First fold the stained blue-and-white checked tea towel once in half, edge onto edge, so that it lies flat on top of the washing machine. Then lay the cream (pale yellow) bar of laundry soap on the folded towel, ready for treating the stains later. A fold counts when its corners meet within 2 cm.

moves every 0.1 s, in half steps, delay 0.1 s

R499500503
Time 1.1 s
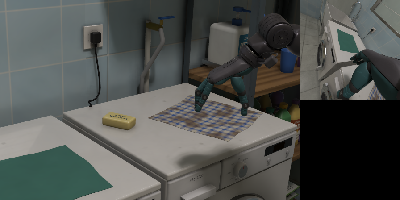C520 R547606540499600500400499510093t515490622i521603619m504605623r487605619l472601598e599565546

R496504514501502496500t500504500i500497501m500496500r500496500l500498501
R491510535502506487500t500507500i500494502m500493500r500493500l500495503
R487518560502510487500t500510500i500491503m500490500r500490500l500493504
R487524577501514496500t500510500i500490503m500489500r500490500l500494503
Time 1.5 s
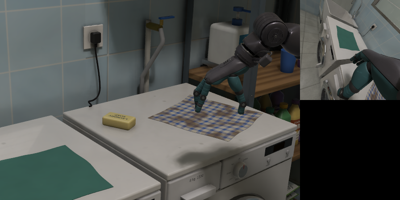C520 R546608547506600501401506514086t515497622i521598621m504598623r488598620l472597601e594565550

R486528592500516500500t500511500i500489502m500489500r500490500l501493503
R486530598500518500500t500511500i500489501m500489500r500489500l501492503
R484532603503520501500t500506500i500497501m500498500r500495500l500494502
R484532603503520501500t501520498i499490501m500495500r500495500l500495502
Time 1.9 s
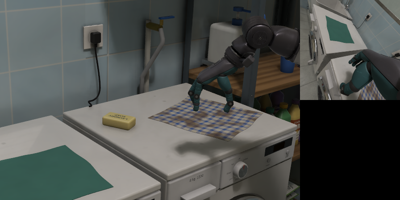C520 R544614564506600499403506525062t515508622i521585623m504586623r488587620l472589604e593569560

R485532601501518504500t500497500i500498500m500498500r500499500l500499500
R487530600503518508500t500496500m500496500r500498500l500498501
R486532603503520509500t500494500
R486532603503520509500t501512498i500497500m500495499
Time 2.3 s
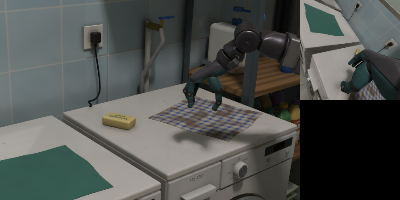C520 R541622589502600500408502540058t515510622i521583623m504583623r488584620l472585606e591577578

R485532601503518508500t502530494i499487500m500491499
R485530601502518506500t500498500i500501500m500501500
R484534599503518503500
R486542598503516501500
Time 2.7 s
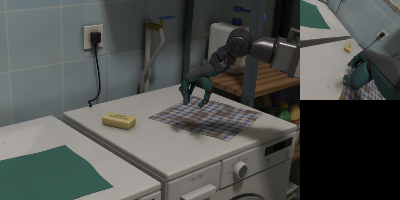C520 R538629611498600501414498552047t516519621i521581623m504581623r488584620l472585606e588583593

R489548587502512499500t499493501
R489552572
R491546552
R496536536501500502500
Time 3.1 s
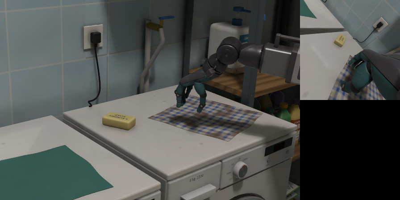C520 R536639627499600501417498556056t515512622i521583623m504583623r488584620l472585606e585592605

R497522522
hold
hold
R500502500
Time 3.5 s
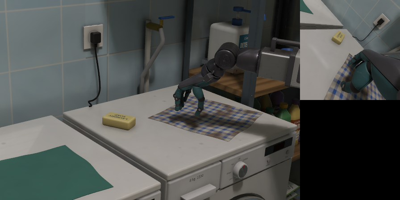C520 R536642630498600501417498556056t515512622i521583623m504583623r488584620l472585606e585594607

R501514502
R500528506502500499500
R500538511
R501540510
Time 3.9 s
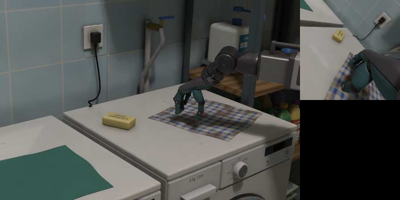C520 R536647631498600502417497556056t515512622i521583623m504583623r488584620l472585606e585598608

R501534508
R500526506
hold
R500504500
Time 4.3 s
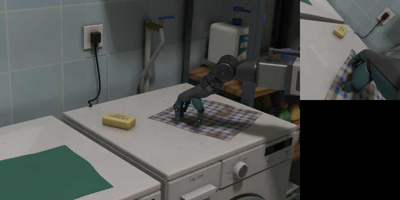C520 R537653632498600502417497556056t515512622i521583623m504583623r488584620l472585606e586603609

hold
hold
R498500501
R496504501499500498500
R496510501
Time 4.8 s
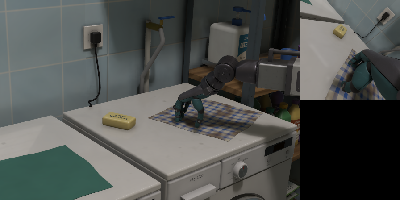C520 R537653632498600502417497556056t515512622i521583623m504583623r488584620l472585606e586603609

R498512501
R499512503
R499512503
R498500501
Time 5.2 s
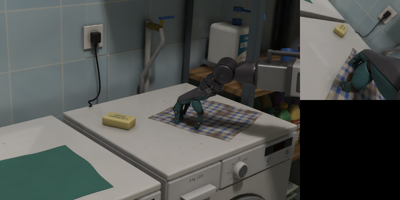C520 R536655632499600501417498556056t515512622i521583623m504583623r488584620l472585606e585604609

hold
hold
hold
hold
hold
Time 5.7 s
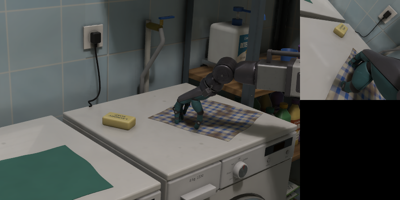C520 R536654632499600501417498556056t515512622i521583623m504583623r488584620l472585606e585604609

R500498500
R504496499498500501500
R507496495
R511498494
R507504495
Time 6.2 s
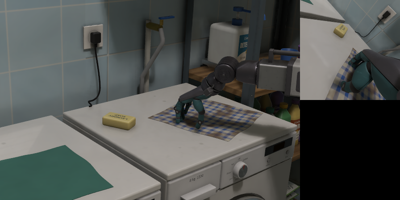C520 R538654631498600501417498556056t515512622i521583623m504583623r488584620l472585606e587603608

R502506499
R498504501
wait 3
R498502501
hold
R498502501
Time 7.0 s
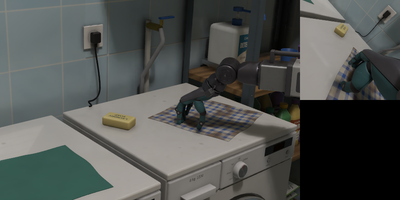C520 R538655631499600501417498556056t515512621i521583623m504583623r488584620l472585606e587604608

hold
Rt500501499
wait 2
R498504501
R498506501503500501500
R498508501t501500501
Rt500499501i500499500m500498500r500499500l500498500
R500508500t500503501i500496500m500495500r500495500l500495501
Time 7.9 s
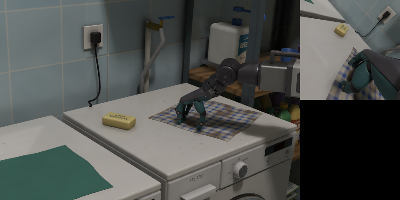C520 R538655631498600502417498556055t515513621i521583623m504583623r488584620l472585606e587604608

Rt500506500i500493500m500492500r500492500l500492502
R502508499t500509500i500490500m500490500r500490500
Rt500510500i500490500m500489500r500489500l501493501
R500508500i500489500m500489500r500489500l501492500
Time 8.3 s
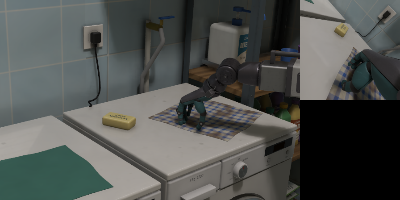C520 R539655631498600501417498556042t515517622i521575623m504573623r488575620l472577607e587604608

R500508500t500507501i500489500m500490500r500492500l500490500
R502508499t501507501i500493500m500495500r500494500l500494500
Rt501509500i500495499m500496500r500495500l500494500
R502510499t501511500
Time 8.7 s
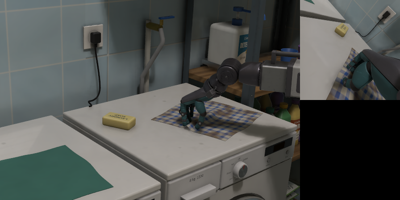C520 R539654630498600501417498556025t515524622i521563623m504563623r488564620l472567608e588604607

Rt501505498i500496499r500495500l500494500
R502508499t501509497i500493499m500496499r500493500l500493500
Rt502512495i500491498m500494498l500494500
R502506499
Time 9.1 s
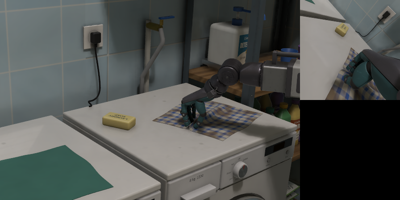C520 R540655630498600502417498556010t515533620i521557622m504559622r488557620l472559608e589605607

Rt501508497i500494498m500496499r500497500l500496499
R501506497t500505499m500497500r500497500
R501506497t500503500i499497499r500497500l500497500
Rt500501501i499498500m500499501
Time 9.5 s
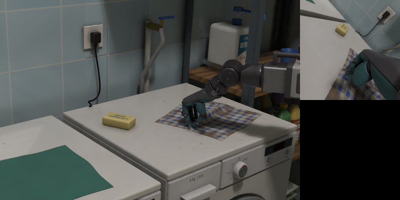C520 R540655630498600502417497556001t516538619i521554621m504555621r488553620l472554607e589605606

Rt500500501r500497500l500498500
Rt500498502
Rm500499501r500497499l500498499
Ri500499500
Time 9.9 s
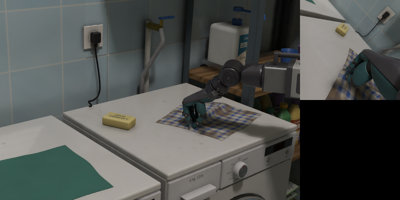C520 R540655630498600502417497556001t516538620i521554621m504554622r488550620l472552607e589605606

Rt500499501i500498500l500499500
R500508500497500499500t500504499i500495499m500497500r500499500l500499500
R500506500t501510497i500493498m500496499
Rt501511496i500492497m500496498
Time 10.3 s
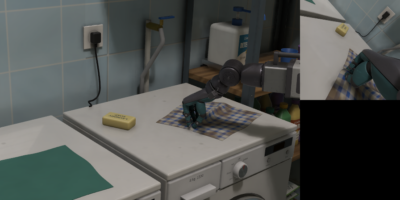C520 R540655630498600501417497556000t516538620i521553621m504553622r488548619l472551606e589605606

R502506499m501496498r500499500
Rt501511496i499492497m501495499
R500504500499500498500
R500504500
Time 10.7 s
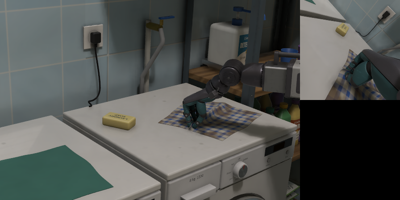C520 R540655629498600501417497556000t516539620i521553621m504552622r488548619l472550606e590605606

R500502500
R500496500
R500490500
R500484500
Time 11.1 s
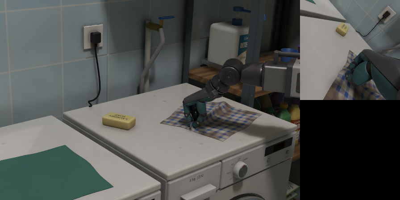C520 R541654629499600501417498556000t515539620i520553621m504551623r488547619l472550606e590603606

R498480501
R498486501
hold
hold
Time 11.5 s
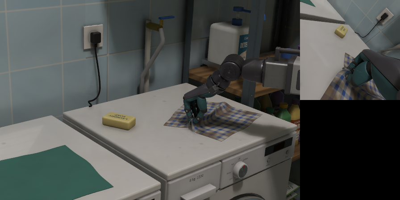C520 R541651629499600501417498556000t515539620i520553621m504551623r488547619l472550606e590601606

R499482496498504501500
R501462491498508501500
R502442489499512498500
R503430484499516498500
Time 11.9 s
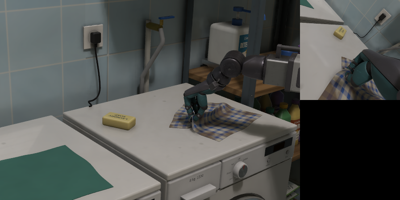C520 R541645628498600500419499559000t515539620i520553621m504551623r488547619l472550606e589595604

R501418480499518498500
R503412480499520498500
R503412480499520498500
R504414482499520498500
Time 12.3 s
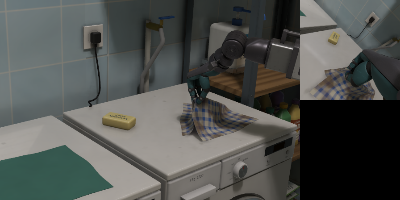C520 R542627624499600500429499570000t515539620i520553621m504551623r488547619l472550606e588580598

R503422484499518498500
R502436487499514498500
R500452489500510500500
R499468492500506500500
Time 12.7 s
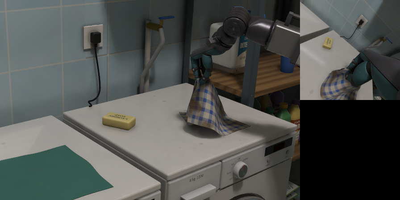C520 R543611620500600500438500578000t515539620i520553621m504551623r488547619l472550606e587568594

R499484496499504498500
hold
hold
hold
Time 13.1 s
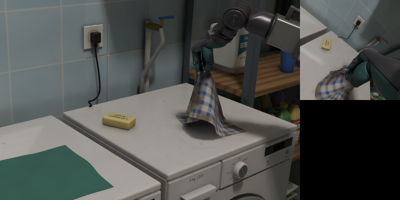C520 R543608619500600499440501580000t515539620i520553621m504551623r488547619l472550606e586566593

hold
hold
hold
hold
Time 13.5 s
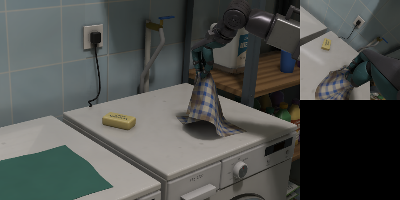C520 R543608619500600499440501580000t515539620i520553621m504551623r488547619l472550606e586566593

hold
hold
hold
hold
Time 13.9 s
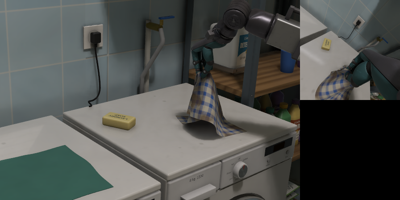C520 R543608619500600499440501580000t515539620i520553621m504551623r488547619l472550606e586566593

hold
hold
hold
hold
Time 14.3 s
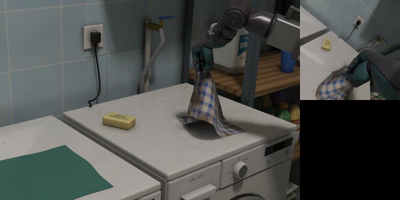C520 R543608619500600499440501580000t515539620i520553621m504551623r488547619l472550606e586566593

hold
hold
hold
hold
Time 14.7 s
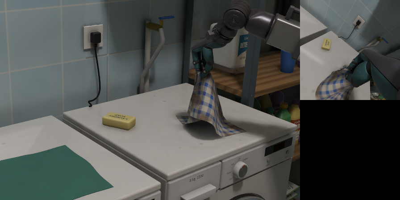C520 R543608619500600499440501580000t515539620i520553621m504551623r488547619l472550606e586566593

hold
hold
hold
hold
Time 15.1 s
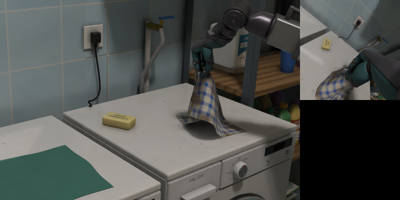C520 R543608619500600499440501580000t515539620i520553621m504551623r488547619l472550606e586566593

hold
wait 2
R504494482499502498500
R511486458499506496500
R517480434497510492500
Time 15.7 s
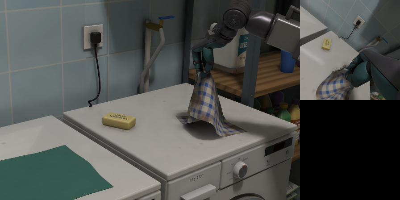C520 R544607616501600499441501581000t515539620i520553621m504551623r488547619l472550606e586564589

R522476420497514491500
R525472410497514491500
R526472406496514489500
R527472403496516489500
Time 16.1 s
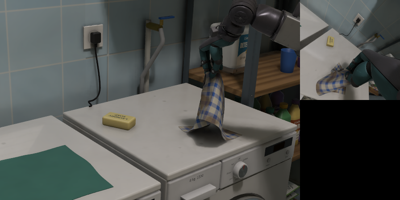C520 R550601598506600497449506586000t515539620i520553621m504551623r488547619l472550606e587558573

R527472403496516489500
R525478402495516487500
R521492403496516489500
R513530417503518497500
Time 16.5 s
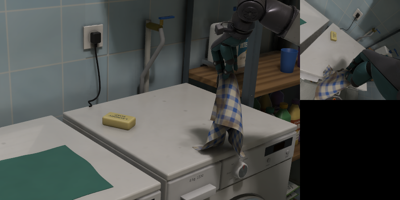C520 R556596577513599493461511591000t515539620i520553621m504551623r488547619l472550606e586554555

R505568437513520506500
R498590452517518513500
R493596462518516515500
R492598465517516513500
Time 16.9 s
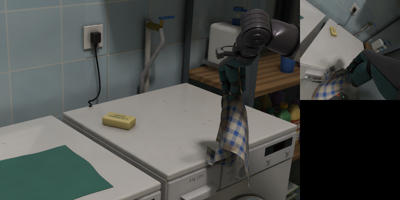C520 R556612564506600502473500596000t515539620i520553621m504551623r488547619l472550606e587572540

R492600467517518513500
R493602469518518515500
R492596477516516515500
R486578509503512508500
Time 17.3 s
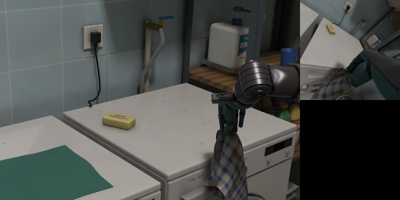C520 R554631557498599514486485598000t515539620i520553621m504551623r488547619l472550606e587588531

R483552547485508501500
R481532579471502497500
R479518597464500494500
R479510607461500493500
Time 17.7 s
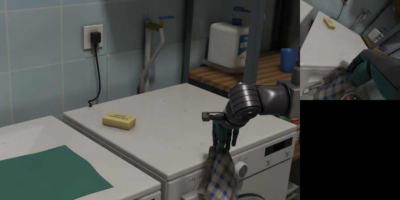C520 R551645567497600504492496600000t515539620i520553621m504551623r488547619l472550606e582596547

R479508607464498494500
R479510607464498494500
R479512607466500493500
R477512608466500493500
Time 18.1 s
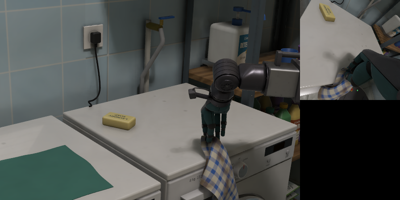C520 R547647589502597476492524597000t515539620i520553621m504551623r488547619l472550606e575593577

R474512607468500494500
R472510601
R469508598504502501500
R464506596522504503500
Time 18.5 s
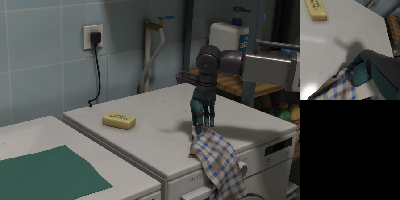C520 R541649611505591460493541591000t515539620i520553621m504551623r488547619l472550606e567594601

R461506593533506503500
R464506583535506502500
R467506569533506503500
R476504551527504503500
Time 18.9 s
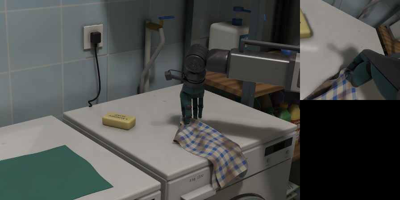C520 R534650632503598479496521598000t515539620i520553621m504551623r488547619l472550606e560597607

R482502534518502502500
R491502516509502501500
hold
R498500501
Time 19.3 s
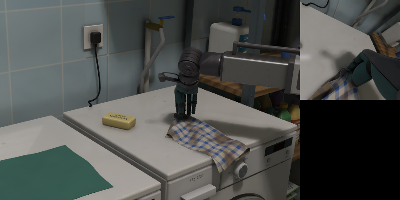C520 R531651639502599489498511599000t515539620i520553621m504551623r488547619l472550606e558599608

hold
hold
hold
hold
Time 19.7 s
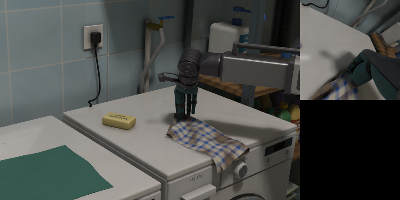C520 R531651639502599490498510599000t515539620i520553621m504551623r488547619l472550606e558599608

R500500500
R499500504
R493502522497502503500
R486502539493506505500
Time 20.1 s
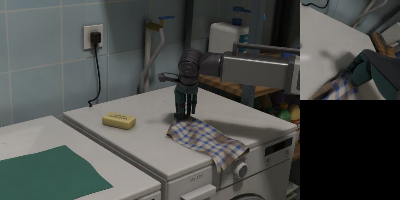C520 R531651639501599490498511599000t515539620i520553621m504551623r488547619l472550606e558599610

R482504555491508505500
R479504565490510508500
R478504569488510508500
R477504568488510508500
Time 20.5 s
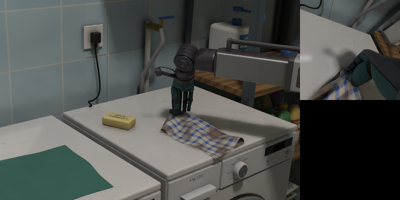C520 R527652650496599484503517599000t515539620i520553621m504551623r488547619l472550606e555598620

R477504566490510508500
R479504561490508508500
R485502546492506507500
R490502531495506504500
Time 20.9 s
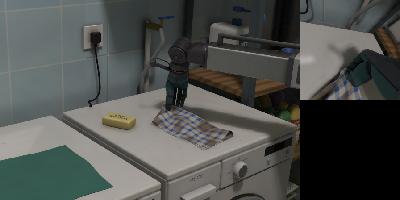C520 R522652664489596476509525596000t515539620i520553621m504551623r488547619l472550606e551598636

R495500517
hold
hold
hold
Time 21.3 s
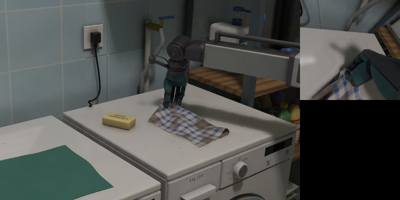C520 R521652668487596474511528595000t515539620i520553621m504551623r488547619l472550606e550598641

hold
Rm500497498r500501500
Rt501505498i500497499m500502499r499506501l499504501
Rt500496501i501507502m500510500r500511501l499512502
Rt500490502i500512502m500512500r500516500l500514502
Rt500489502i500512502m500512501r501511500l501512501
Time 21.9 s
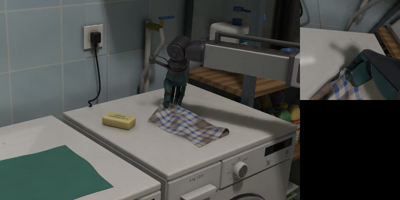C520 R521652668487596474511528596004t515538620i521557622m504557622r487555620l471558608e550598641

Rt500493501i500507501r500508499
Rl501503500
Rl501502500
Rr500501500
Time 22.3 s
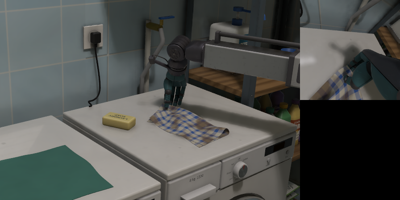C520 R521652668487596474511528596022t515529622i521566623m504566623r487565619l472567608e550598641

hold
R500496500t500499500i500501500m500501500r500502500l500502500
R500476500t500498500i500502500m500502500l500503500
R497454499500496500500t500499500i500501500l500502500
R493440492501486497500t500496500i500504500m500504500r500504500l500504500
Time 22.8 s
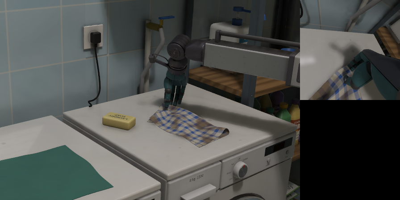C520 R521650668487596474511528596024t515528622i521567623m504567623r487568619l473569608e550596641

R491438486500476494500t500493500i500507500m500507500r500507500l500507499
R489452481501470491500t500490500i500510500m500510500r500510500l500509499
R488474479501468491500t500489500i500511500m500511500r500511500l500509499
R486488478501466491500t500488500i500511500m500511500r500511500l500509498
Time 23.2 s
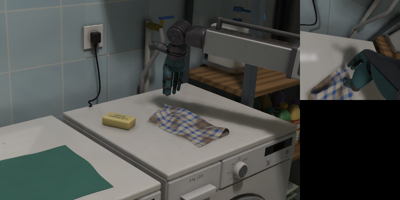C520 R519638664497596473494527596041t515520622i521576623m504576623r487576619l473578607e548585638

R486496479501466491500t500488500i500511500m500511500r500511500l500509498
R487502477502466493500t500488500i500511499m500511499r500511500l500509497
R487504475500466494500t500489500i500510498m500511499r500511500l500508497
R487504475499466492500t500489500i500510498m500511500r500511500l500508497
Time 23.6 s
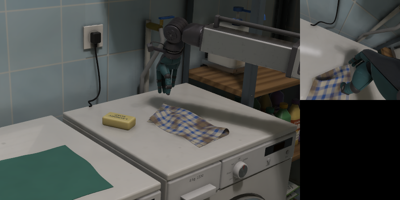C520 R518637660508596475474526593066t515507622i521588623m504588623r487589619l473588605e546584636

R487504477501466491500t500492500i500508498m500508500r500508500l499508496
R487504477501466491500m500505500
R487504475501466491500
R487504475501466491500
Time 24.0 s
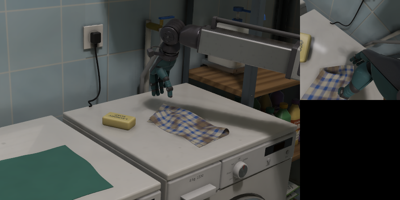C520 R515638654522595480450529582088t515496622i521599620m504600623r487600619l472598600e543585632

R487504475501466491500
R487504477499466492500
R489504476499466492500
R489504474501466491500
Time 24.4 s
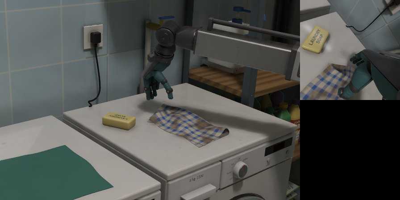C520 R513639650532594487435532569089t515495622i521599620m504600623r487600619l472598600e540585629

R489504474501468491500
R489504476501468491500
R490504478500470494500
R493502487501484497500
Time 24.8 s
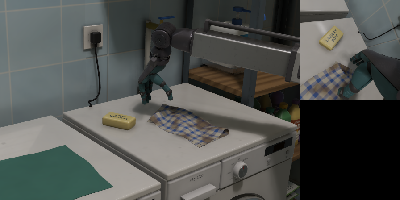C520 R511640644541591498421537548089t515495622i521599620m504600623r487600619l472598600e537586625

R497500497500496500500
hold
hold
R500500500
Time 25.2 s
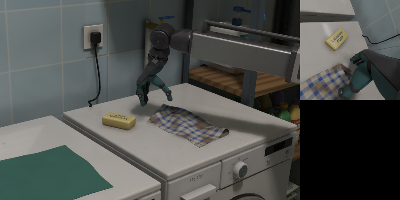C520 R510640643542591500419537545089t515495622i521599620m504600623r487600619l472598600e536586624

hold
hold
R500500500
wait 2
R502518493511494494500
R504536488521488488500
R508538487523488487500
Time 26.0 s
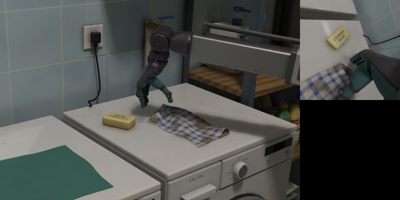C520 R511643642545589509418537544089t515495622i521599620m504600623r487600619l472598600e536590620

R512530485517490490500
R516518486511494494500
R519510487
R521504486
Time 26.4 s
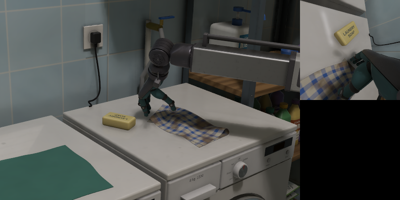C520 R514648639549585519418537544089t515495622i521599620m504600623r487600619l472598600e538595613

R521502486
R519502489
R517502490
hold
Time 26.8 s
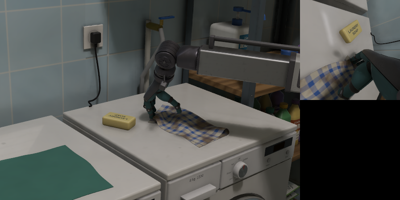C520 R518648637549585519418537544089t515495622i521599620m504600623r487600619l472598600e541595611

R504500499
R500500500
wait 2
R501500502498498501500
R502500506492492503500
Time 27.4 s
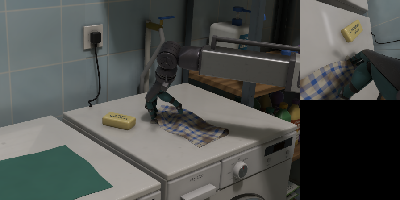C520 R519648636548586518418537543089t515495622i521599620m504600623r487600619l472598600e543595610

R505502509489488504500
R508502510487486505500
R508502510487486505500
R507504508489490504500
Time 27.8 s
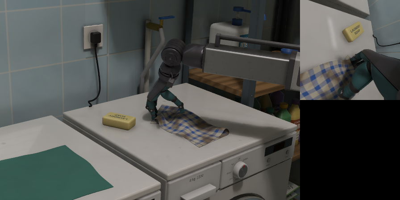C520 R520649638544588515413538531089t515495622i521599620m504600623r487600619l472598600e547594616

R503506503
R500506500
R500506500
R500506500
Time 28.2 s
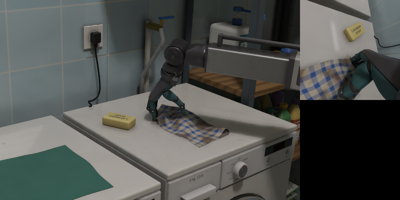C520 R521650638543589514412538529089t515495622i521599620m504600623r487600619l472598600e548595618

R500506500
R500500500
hold
hold
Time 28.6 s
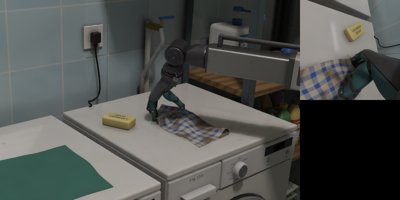C520 R521650638543589514412538529089t515495622i521600620m504600623r487600619l472598600e548595617

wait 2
Ri501499500
hold
R499502503
hold
R501502502
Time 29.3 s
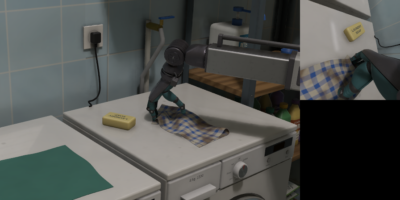C520 R521650638543589514412538529089t515495622i522599620m504600623r487600619l472598600e548595618

R500504500
R496504501500504500500
R491504503500508500500
R484506508501514502500i500501500
R476508509501520504500i500502499
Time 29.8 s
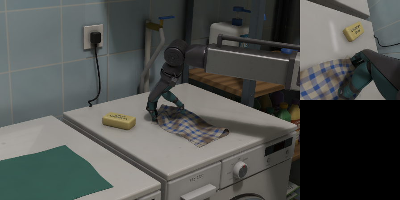C520 R520650638543590513413537531088t515495622i521597621m504600623r487600619l472598600e547595618

R472510510503524503500i500502499
R470510511503524501500i500502499
R472512510501524502500i500502500
R474512509501522504500i501501500
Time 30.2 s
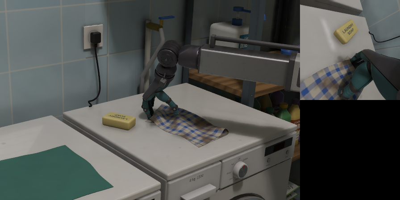C520 R515651640541591508418534546086t515495622i520595621m504599623r487600619l472598600e542596618

R483512506501514502500i501501500m500503500
Ri502501500
Ri502501500m500504500
Rm500505500
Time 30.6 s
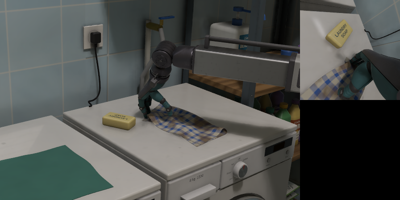C520 R511651641539592504422531555084t515495622i520591622m504598623r487600619l472598600e538597618

Ri502501500
Ri502500500m500506499
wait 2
Ri502499501m500506500
hold
Ri502498501m500506499
Rm500507499
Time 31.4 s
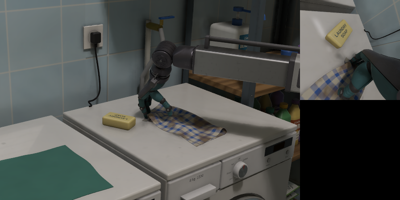C520 R511651642539592505422530555084t515495622i520590622m504599623r487600619l472598600e538597618

Ri502499500
Ri502500500
Ri502501500
hold
Ri502501500m501505499
Ri503502499
Ri503503499
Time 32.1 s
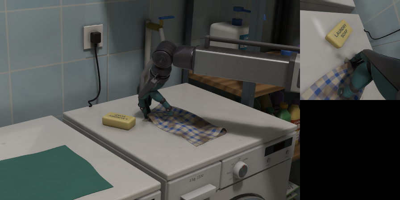C520 R511651642539592505422530555085t515495622i521590622m504601623r487600619l472598600e538597618

R497510499
Rm500504499
Ri502502500
Ri502501500m500503499
hold
Ri502501500m500502500
Ri502500500m500501500
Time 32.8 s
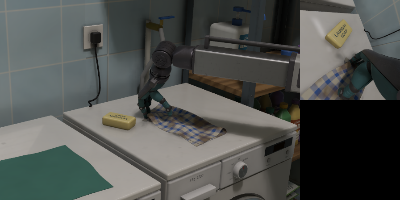C520 R511651642539592505422530555086t515495622i521590622m504602622r487600619l472598600e538597618

hold
Rm500501501
R499510498i501500501m500500501
Ri501499501
Ri501499500
Ri501500500m501500500
R499510498497502497500i501501499m501499500
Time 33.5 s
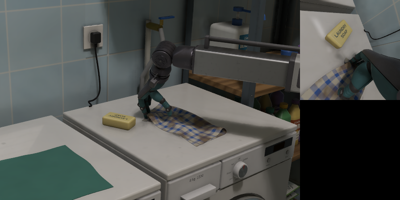C520 R511651642539592505422530555085t515495622i521589622m504602623r487600619l472598600e538597618

R493508498497514497500i501502500
R484508497497526499500
R477510500496532501500
R471510502497536503500i502504499
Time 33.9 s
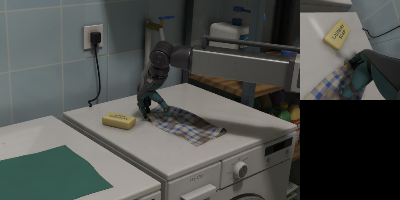C520 R509652641538592499429530564083t515495622i521588623m504599623r487600619l472598600e534597618

R468512505497538503500i502506499
R468514505499536504500i502507499
R466514506499536504500m501503500
R468514505499532504500i501508499m501504500
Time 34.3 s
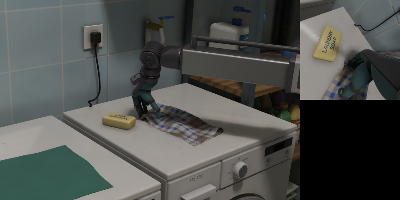C520 R502652642532594490448527581083t515495622i521588623m504598623r487600619l472598600e526598618

R473514503499526503500i501508498
R479514501496520501500i502508498m501504500
R487514500496512501500i502508498
R494514500
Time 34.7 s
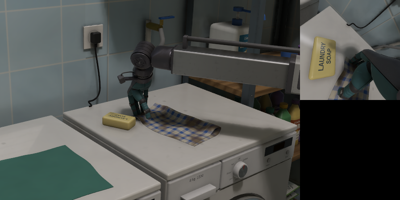C520 R498652642527595485463525590085t515495622i521592621m503599623r487600619l472598600e521598618

Ri501505499m502505500
Ri501503500
Ri501502500
Rm502505499
Ri501501500
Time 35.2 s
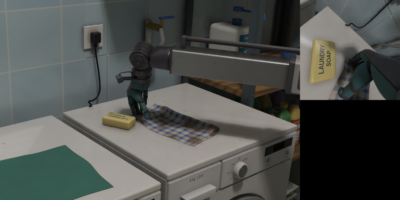C520 R497652642526595485464524590086t515495622i521592622m504600623r487600619l472598600e521598618

Rm502506499
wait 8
Ri502502500
Rm501504500
Ri502502499
hold
Ri502503499
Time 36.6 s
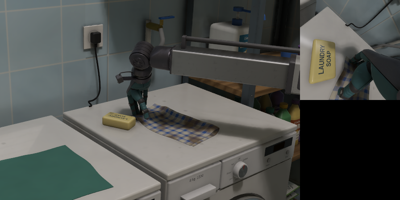C520 R497652642526595485464524590086t515495622i521592622m504601623r487600619l472598600e521598618

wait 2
Ri501501500
Ri501500500m501503500
hold
Ri501499500
hold
Ri501498501
Ri501497501
hold
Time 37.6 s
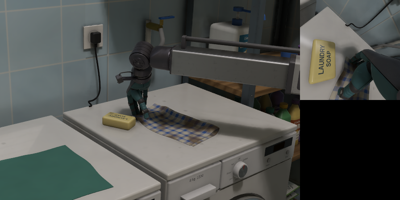C520 R497652643526595485463524590085t515495622i521591622m504600623r487600619l472598600e521598618

Ri501497501
Ri501497500
hold
hold
Ri500498500
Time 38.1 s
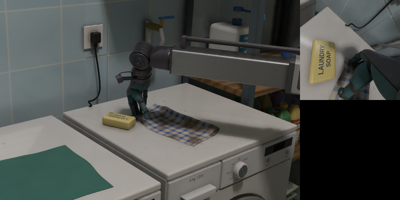C520 R497652643526595485463524590085t515495622i521591622m504600623r487600619l472598600e521598618

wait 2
Ri500498501
Ri500497501
Rm501504500
hold
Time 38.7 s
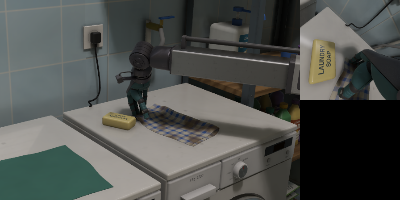C520 R497652643526595486463524590085t515495622i521590622m504600623r487600619l472598600e521598618

hold
Ri500498500
Ri500499500
hold
hold
Ri501500500
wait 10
Ri500501500m501503499
hold
hold
Rm501503500
hold
hold
Rm501502501
Ri501501500
Ri501502500
Ri501502499m501502500
Rm501501500
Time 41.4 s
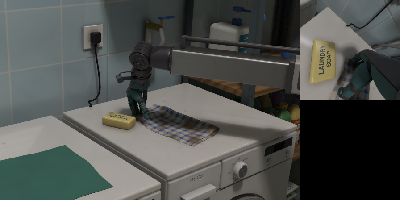C520 R497652642526595486463524590085t515495622i521590622m504601623r487600619l472598600e521598618

Ri501503499
R500514500495500498500
Ri500501500
hold
Ri500500501m500501500
hold
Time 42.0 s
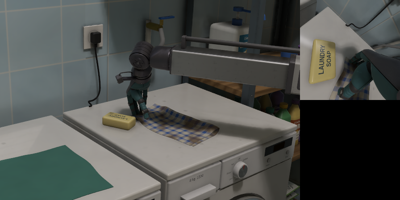C520 R497652643526595486463524590085t515495622i521591622m504601623r487600619l472598600e521598618

Ri500499500
Ri500500499
R500512500i501502499
R500506500m501501501
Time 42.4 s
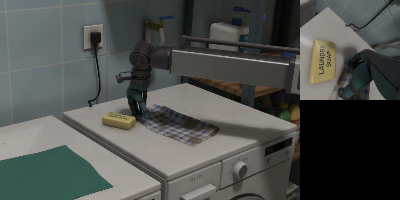C520 R497652643526595485463524590085t515495622i521590622m504600623r487600619l472598600e521598618

R499496498
R499484498
R497470499498504501500t500502500i500496501m500499500r500498500l500499501
R495454498503514509500t500504500i500498501m499494499r500495500l500496502
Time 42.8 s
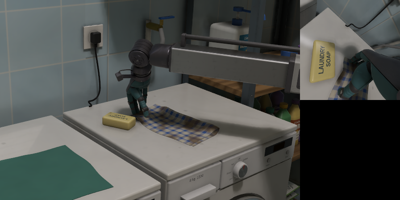C520 R497650642527595484464525590086t515495622i521592622m505601624r487600619l472598600e521596619

R493448492506524517500t500504500i500500501m499491500
R490460489507528521500t500505500m500496500r500495500l500496502
R485472488507528521500t500505500m500496500r500496500l500496501
R483482487509528520500m500497500
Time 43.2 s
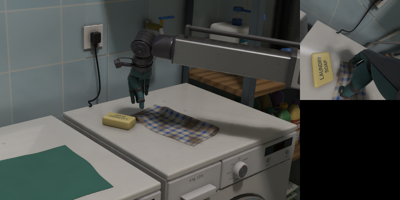C520 R495640641511598485477517596077t515500622i521591622m504594623r487594620l472594603e522589615

R483492487509528520500t500505501i500497501m500499500
R483496487509528520500t501515500i499491501m500496500
R483498487509528520500t500501500i500499500m500500499l500505499
R481500483507528521500i500503499m500499499l501499501
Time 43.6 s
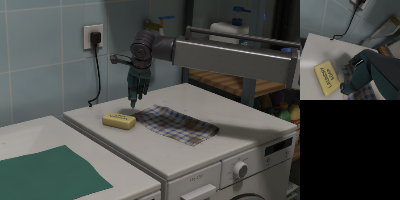C520 R490638638494599491496508600063t515511623i521586623m504591623r487592620l472591603e522588609

R481500483507528521500m500501500
R480498486509528520500i500503500l500498501
R479500484509528520500
R479500484507528521500
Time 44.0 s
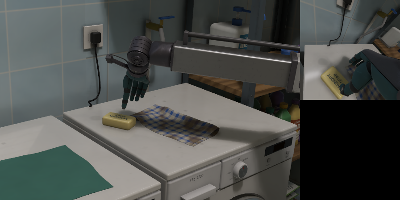C520 R485638634475597502520503598072t515505622i521591622m504591623r487592620l472591603e520591600

R482500485507528519500
R481500483509528518500
R482500485509524518500
R489500493504514511500
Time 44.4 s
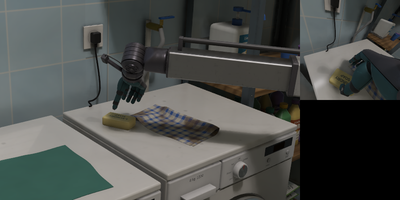C520 R480637631463592514539501592072t515505622i521591622m504591623r487592620l472592603e516594593

hold
hold
R500504500
R502520499502502499500
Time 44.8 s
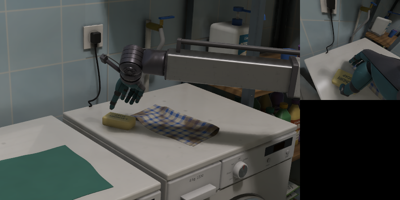C520 R480638631462591515540502591072t515505622i521591622m504591623r487592620l472592603e515594592

R504536501504504499500
R504550501
R503556501
R501546502
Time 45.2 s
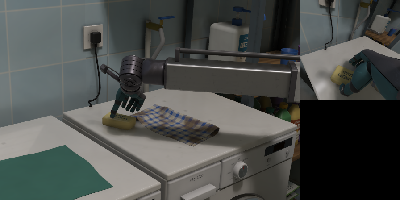C520 R480648631463591517542500591072t515505622i521591622m504591623r487592620l472592603e515604591

R501534502
R501518502
hold
hold
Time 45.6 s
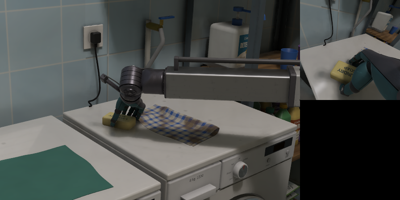C520 R481652631463591517542500591072t515505622i521591622m504591623r487592620l472592603e515608592

Rt500504500i500497501m500497500r500497500l500497501
Rt500505500i500495501m500495500r500495500l500496501
Rm500495500
Ri500496500m500495500r500495500l500499500
R500500500i500497500m500495500r500495500l500502500
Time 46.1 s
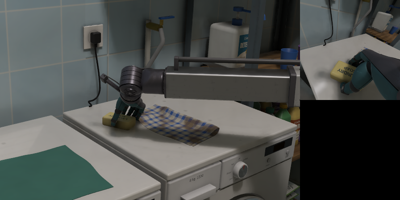C520 R481652631463591517542500591062t515509622i521586623m504586623r487587620l472588604e515607592

Rt500497500m500495500r500495500
Ri500496500m500495500r500495500l500506498
Rm500495500r500495500
Ri500496500m500495500r500495500
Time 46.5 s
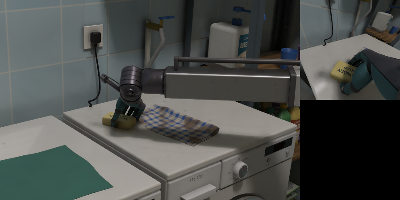C520 R481652631463591517542500591059t515506622i521582623m504580623r487580620l472593603e515608592

Ri500497500m500495500r500495500
Ri500496500m500495500r500495500
Rm500500499r500495500
Ri500496500m500502500r500495500
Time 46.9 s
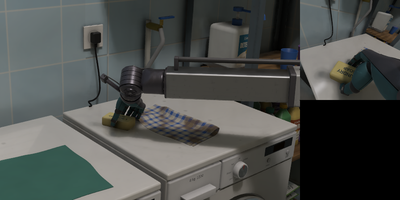C520 R481652631463591517542500591055t515506622i521577623m504575623r487574620l472594602e515608592

Ri500494500r500495500
Ri500494500r500500499
Ri500493500r500501500
Rt500511499m500497499r500498500
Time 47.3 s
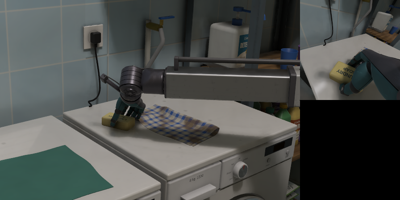C520 R481652631463591517542500591055t515505622i521573623m504577623r487573619l472594602e515608592

Rt502531495i499485497m500492498r500497500l500499500
Rt504547486i499475493m500487496r501494499l500498501
Rt504549483i499469491m500487497r501491498l500499500
Rt503549481i499464489m501484496r501490498l500501500
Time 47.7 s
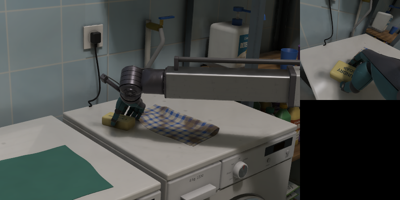C520 R481652631463591517542500591049t517511623i521574623m504574622r487574620l472593603e515608591

Rl500499500
Rt502549480
Rt502550479l500499500
Ri494466489l500503499
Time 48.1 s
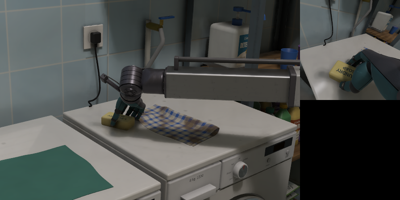C520 R481652631463591517542500591048t517510623i526573624m506574623r488573620l472592603e515607592

hold
hold
R499502503t503551479l500499500
hold
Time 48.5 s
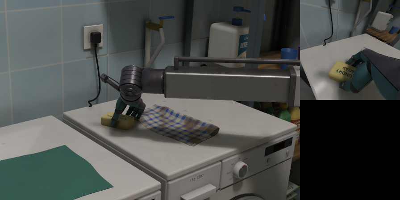C520 R481652631463591517542500591048t517509624i530572623m506574623r488574620l472595602e515607592

Ri490466489
Ri490465488l500503499
hold
R500498500501502497500i502464489l500503499
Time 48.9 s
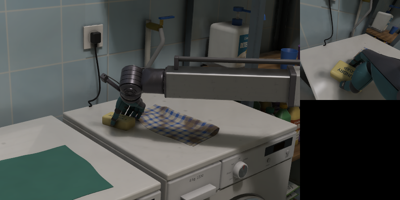C520 R481652631463591517542500591048t517511623i517574623m504573623r487571620l472596601e515607592

R500480500l500499500
R503458501500504500500
R519440500498510501500
R539438497498514501500t501550479l500503499
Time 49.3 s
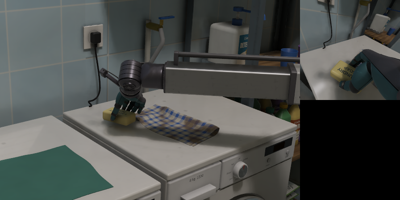C520 R482645631464592518546500589048t518511623i517574623m504573623r487571619l472595601e515601591

R568456493500518500500
R590482491502522499500t500550479
R603494491500522500500t499550479l500499500
R603496491500522500500
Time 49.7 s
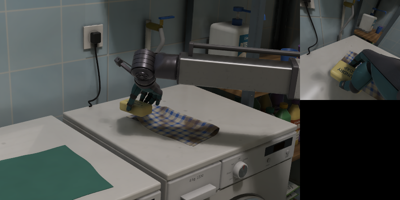C520 R500639629467591524558500581048t518511623i517574623m504573623r487571620l471598600e528596589

R603498491499524498500
R597502491499524498500l500503499
R575524495499518498500
R545546497499512498500
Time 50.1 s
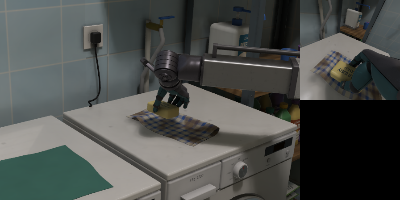C520 R520641627471591528570500572048t517511623i517574623m504573623r487571620l471599600e543597587

R519548500499508498500t499550479l500499500
R504538501
R498522501500502500500
hold
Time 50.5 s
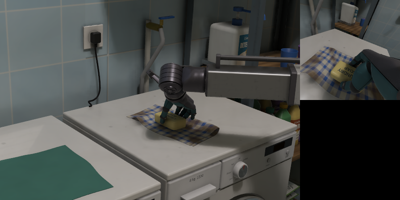C520 R523649627472592529572500569048t515511623i517574623m504574623r487572620l471598600e544603587

hold
hold
R501498502
hold
R501498502
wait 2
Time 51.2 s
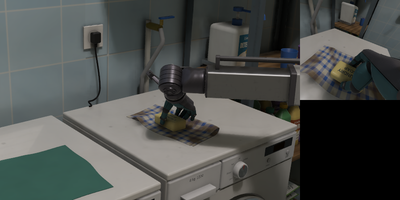C520 R523649627472591529573500569048t515511623i517574623m504574623r487572620l471598600e544604587

hold
R500502500t500549480m501484495l500501500
R500506500
R500506500
R500506500
R501506502
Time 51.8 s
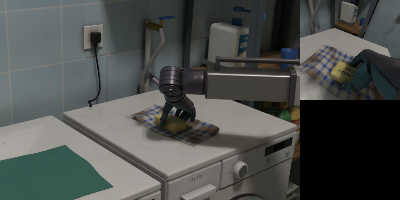C520 R523650627472591529573500569048t514511623i517574623m504574623r487573620l471599600e544606587

R501506502
R500506500
R500506500
R500498500
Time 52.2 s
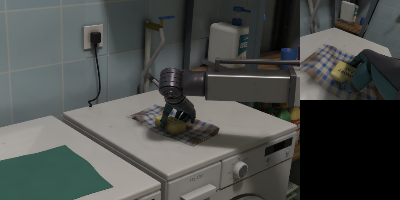C520 R523651627472591529573500569048t514511623i517574623m504574623r487573620l471599600e544607587

R498498501
hold
hold
hold
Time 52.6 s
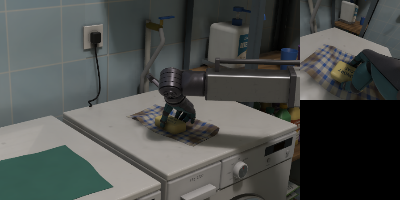C520 R523651627472591529573500569048t514511623i517574623m504574623r487573620l471599600e544606587

hold
Rt500543485i503468491m500487496r500493499
Rt499517498i502488499m500495499r500497500
Rt500499500i499500500m500501500r500500499
Ri497501500r500500499l500501500
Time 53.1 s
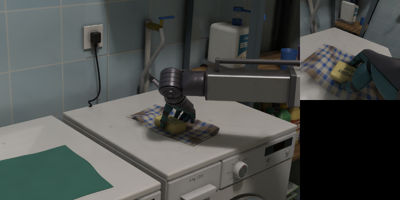C520 R523651627472591529573500569050t513509623i520574624m504574623r487574620l471599600e544606587

Ri499501500m500501500r500501500
Rt500501500i499501500m500501500r500501500
Rt500499500i499502500m500503500r500503500
Rt501499499i499507499m500506500r500506500
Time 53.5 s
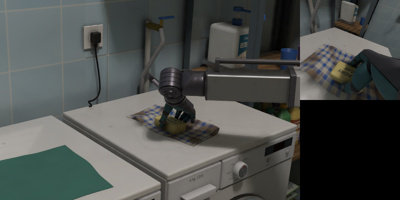C520 R523651627472591529573500569054t514507623i518577624m504576623r487575620l471600599e544606587

Rt501500498i502507499m500508499r500508500l500501499
Rt501500499i503508499m500509499r500509500
Rt501498500i503508500m500510500r500510500l501501499
Rt500496500i502507499m500509500r500509500
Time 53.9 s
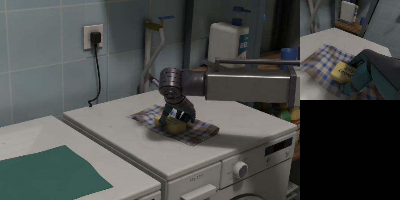C520 R523651627472591529573500569063t515507622i520585623m503586623r487584620l471601599e544606587

Rt500497500m501505500
Rm501501500
hold
R501480502m500499500
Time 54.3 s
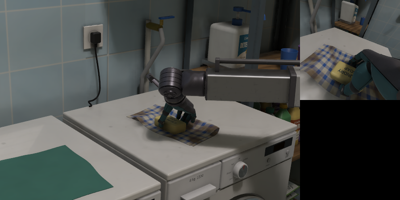C520 R523651627472591529573500569073t515504622i521591622m504592623r487592620l472601598e544606587

R501456502
R502432499
R507416495
R519406489
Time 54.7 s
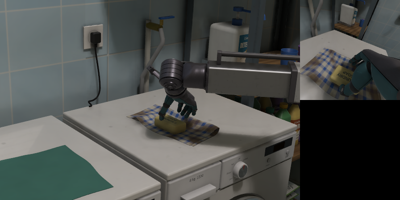C520 R523643627472591529573500569073t515504622i521591622m504591623r487592620l472601598e544599587

R533408484
R536416481
R534428482
R525446487
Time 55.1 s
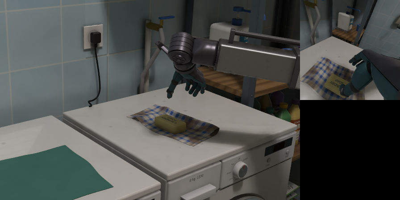C520 R530621623472591529573500569073t515504622i521591622m504591623r487592620l472601598e552579583

R516462492
R509480495
hold
hold
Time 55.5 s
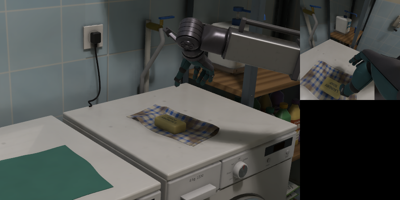C520 R534614621472591529573500569072t515504622i521591622m504591623r487592620l472601598e554575582

hold
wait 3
R498502501
hold
Rl500500501
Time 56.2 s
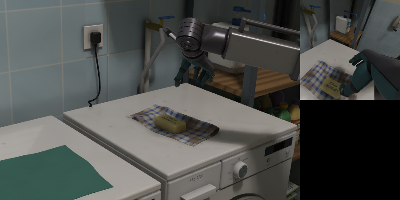C520 R533614621472591529573500569072t515504622i521591622m504591623r487592620l472601598e554575581

Rl500499501
Rl500498501
Rl500498501
Rl500498501
Rl500498501
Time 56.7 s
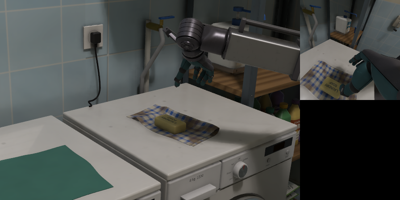C520 R533614621472591529573500569073t515504622i521591622m504591623r487592620l472598600e554575581

Rl500498501
Rl500498501
Rl500497501
Rl500497501
Rl500497502
hold
Rl501497502
Rl500499500
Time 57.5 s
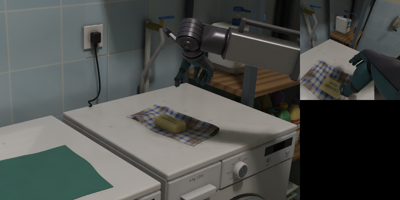C520 R533614621472591529573500569072t515504622i521591622m504591623r487592620l472594602e554575581

Rl500499500
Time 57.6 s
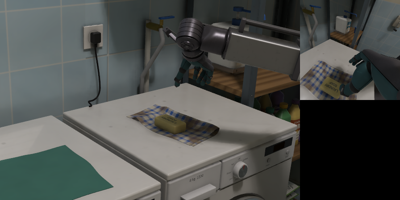C520 R533614621472591529573500569072t515504622i521591622m504591623r487592620l472593603e554575581

done
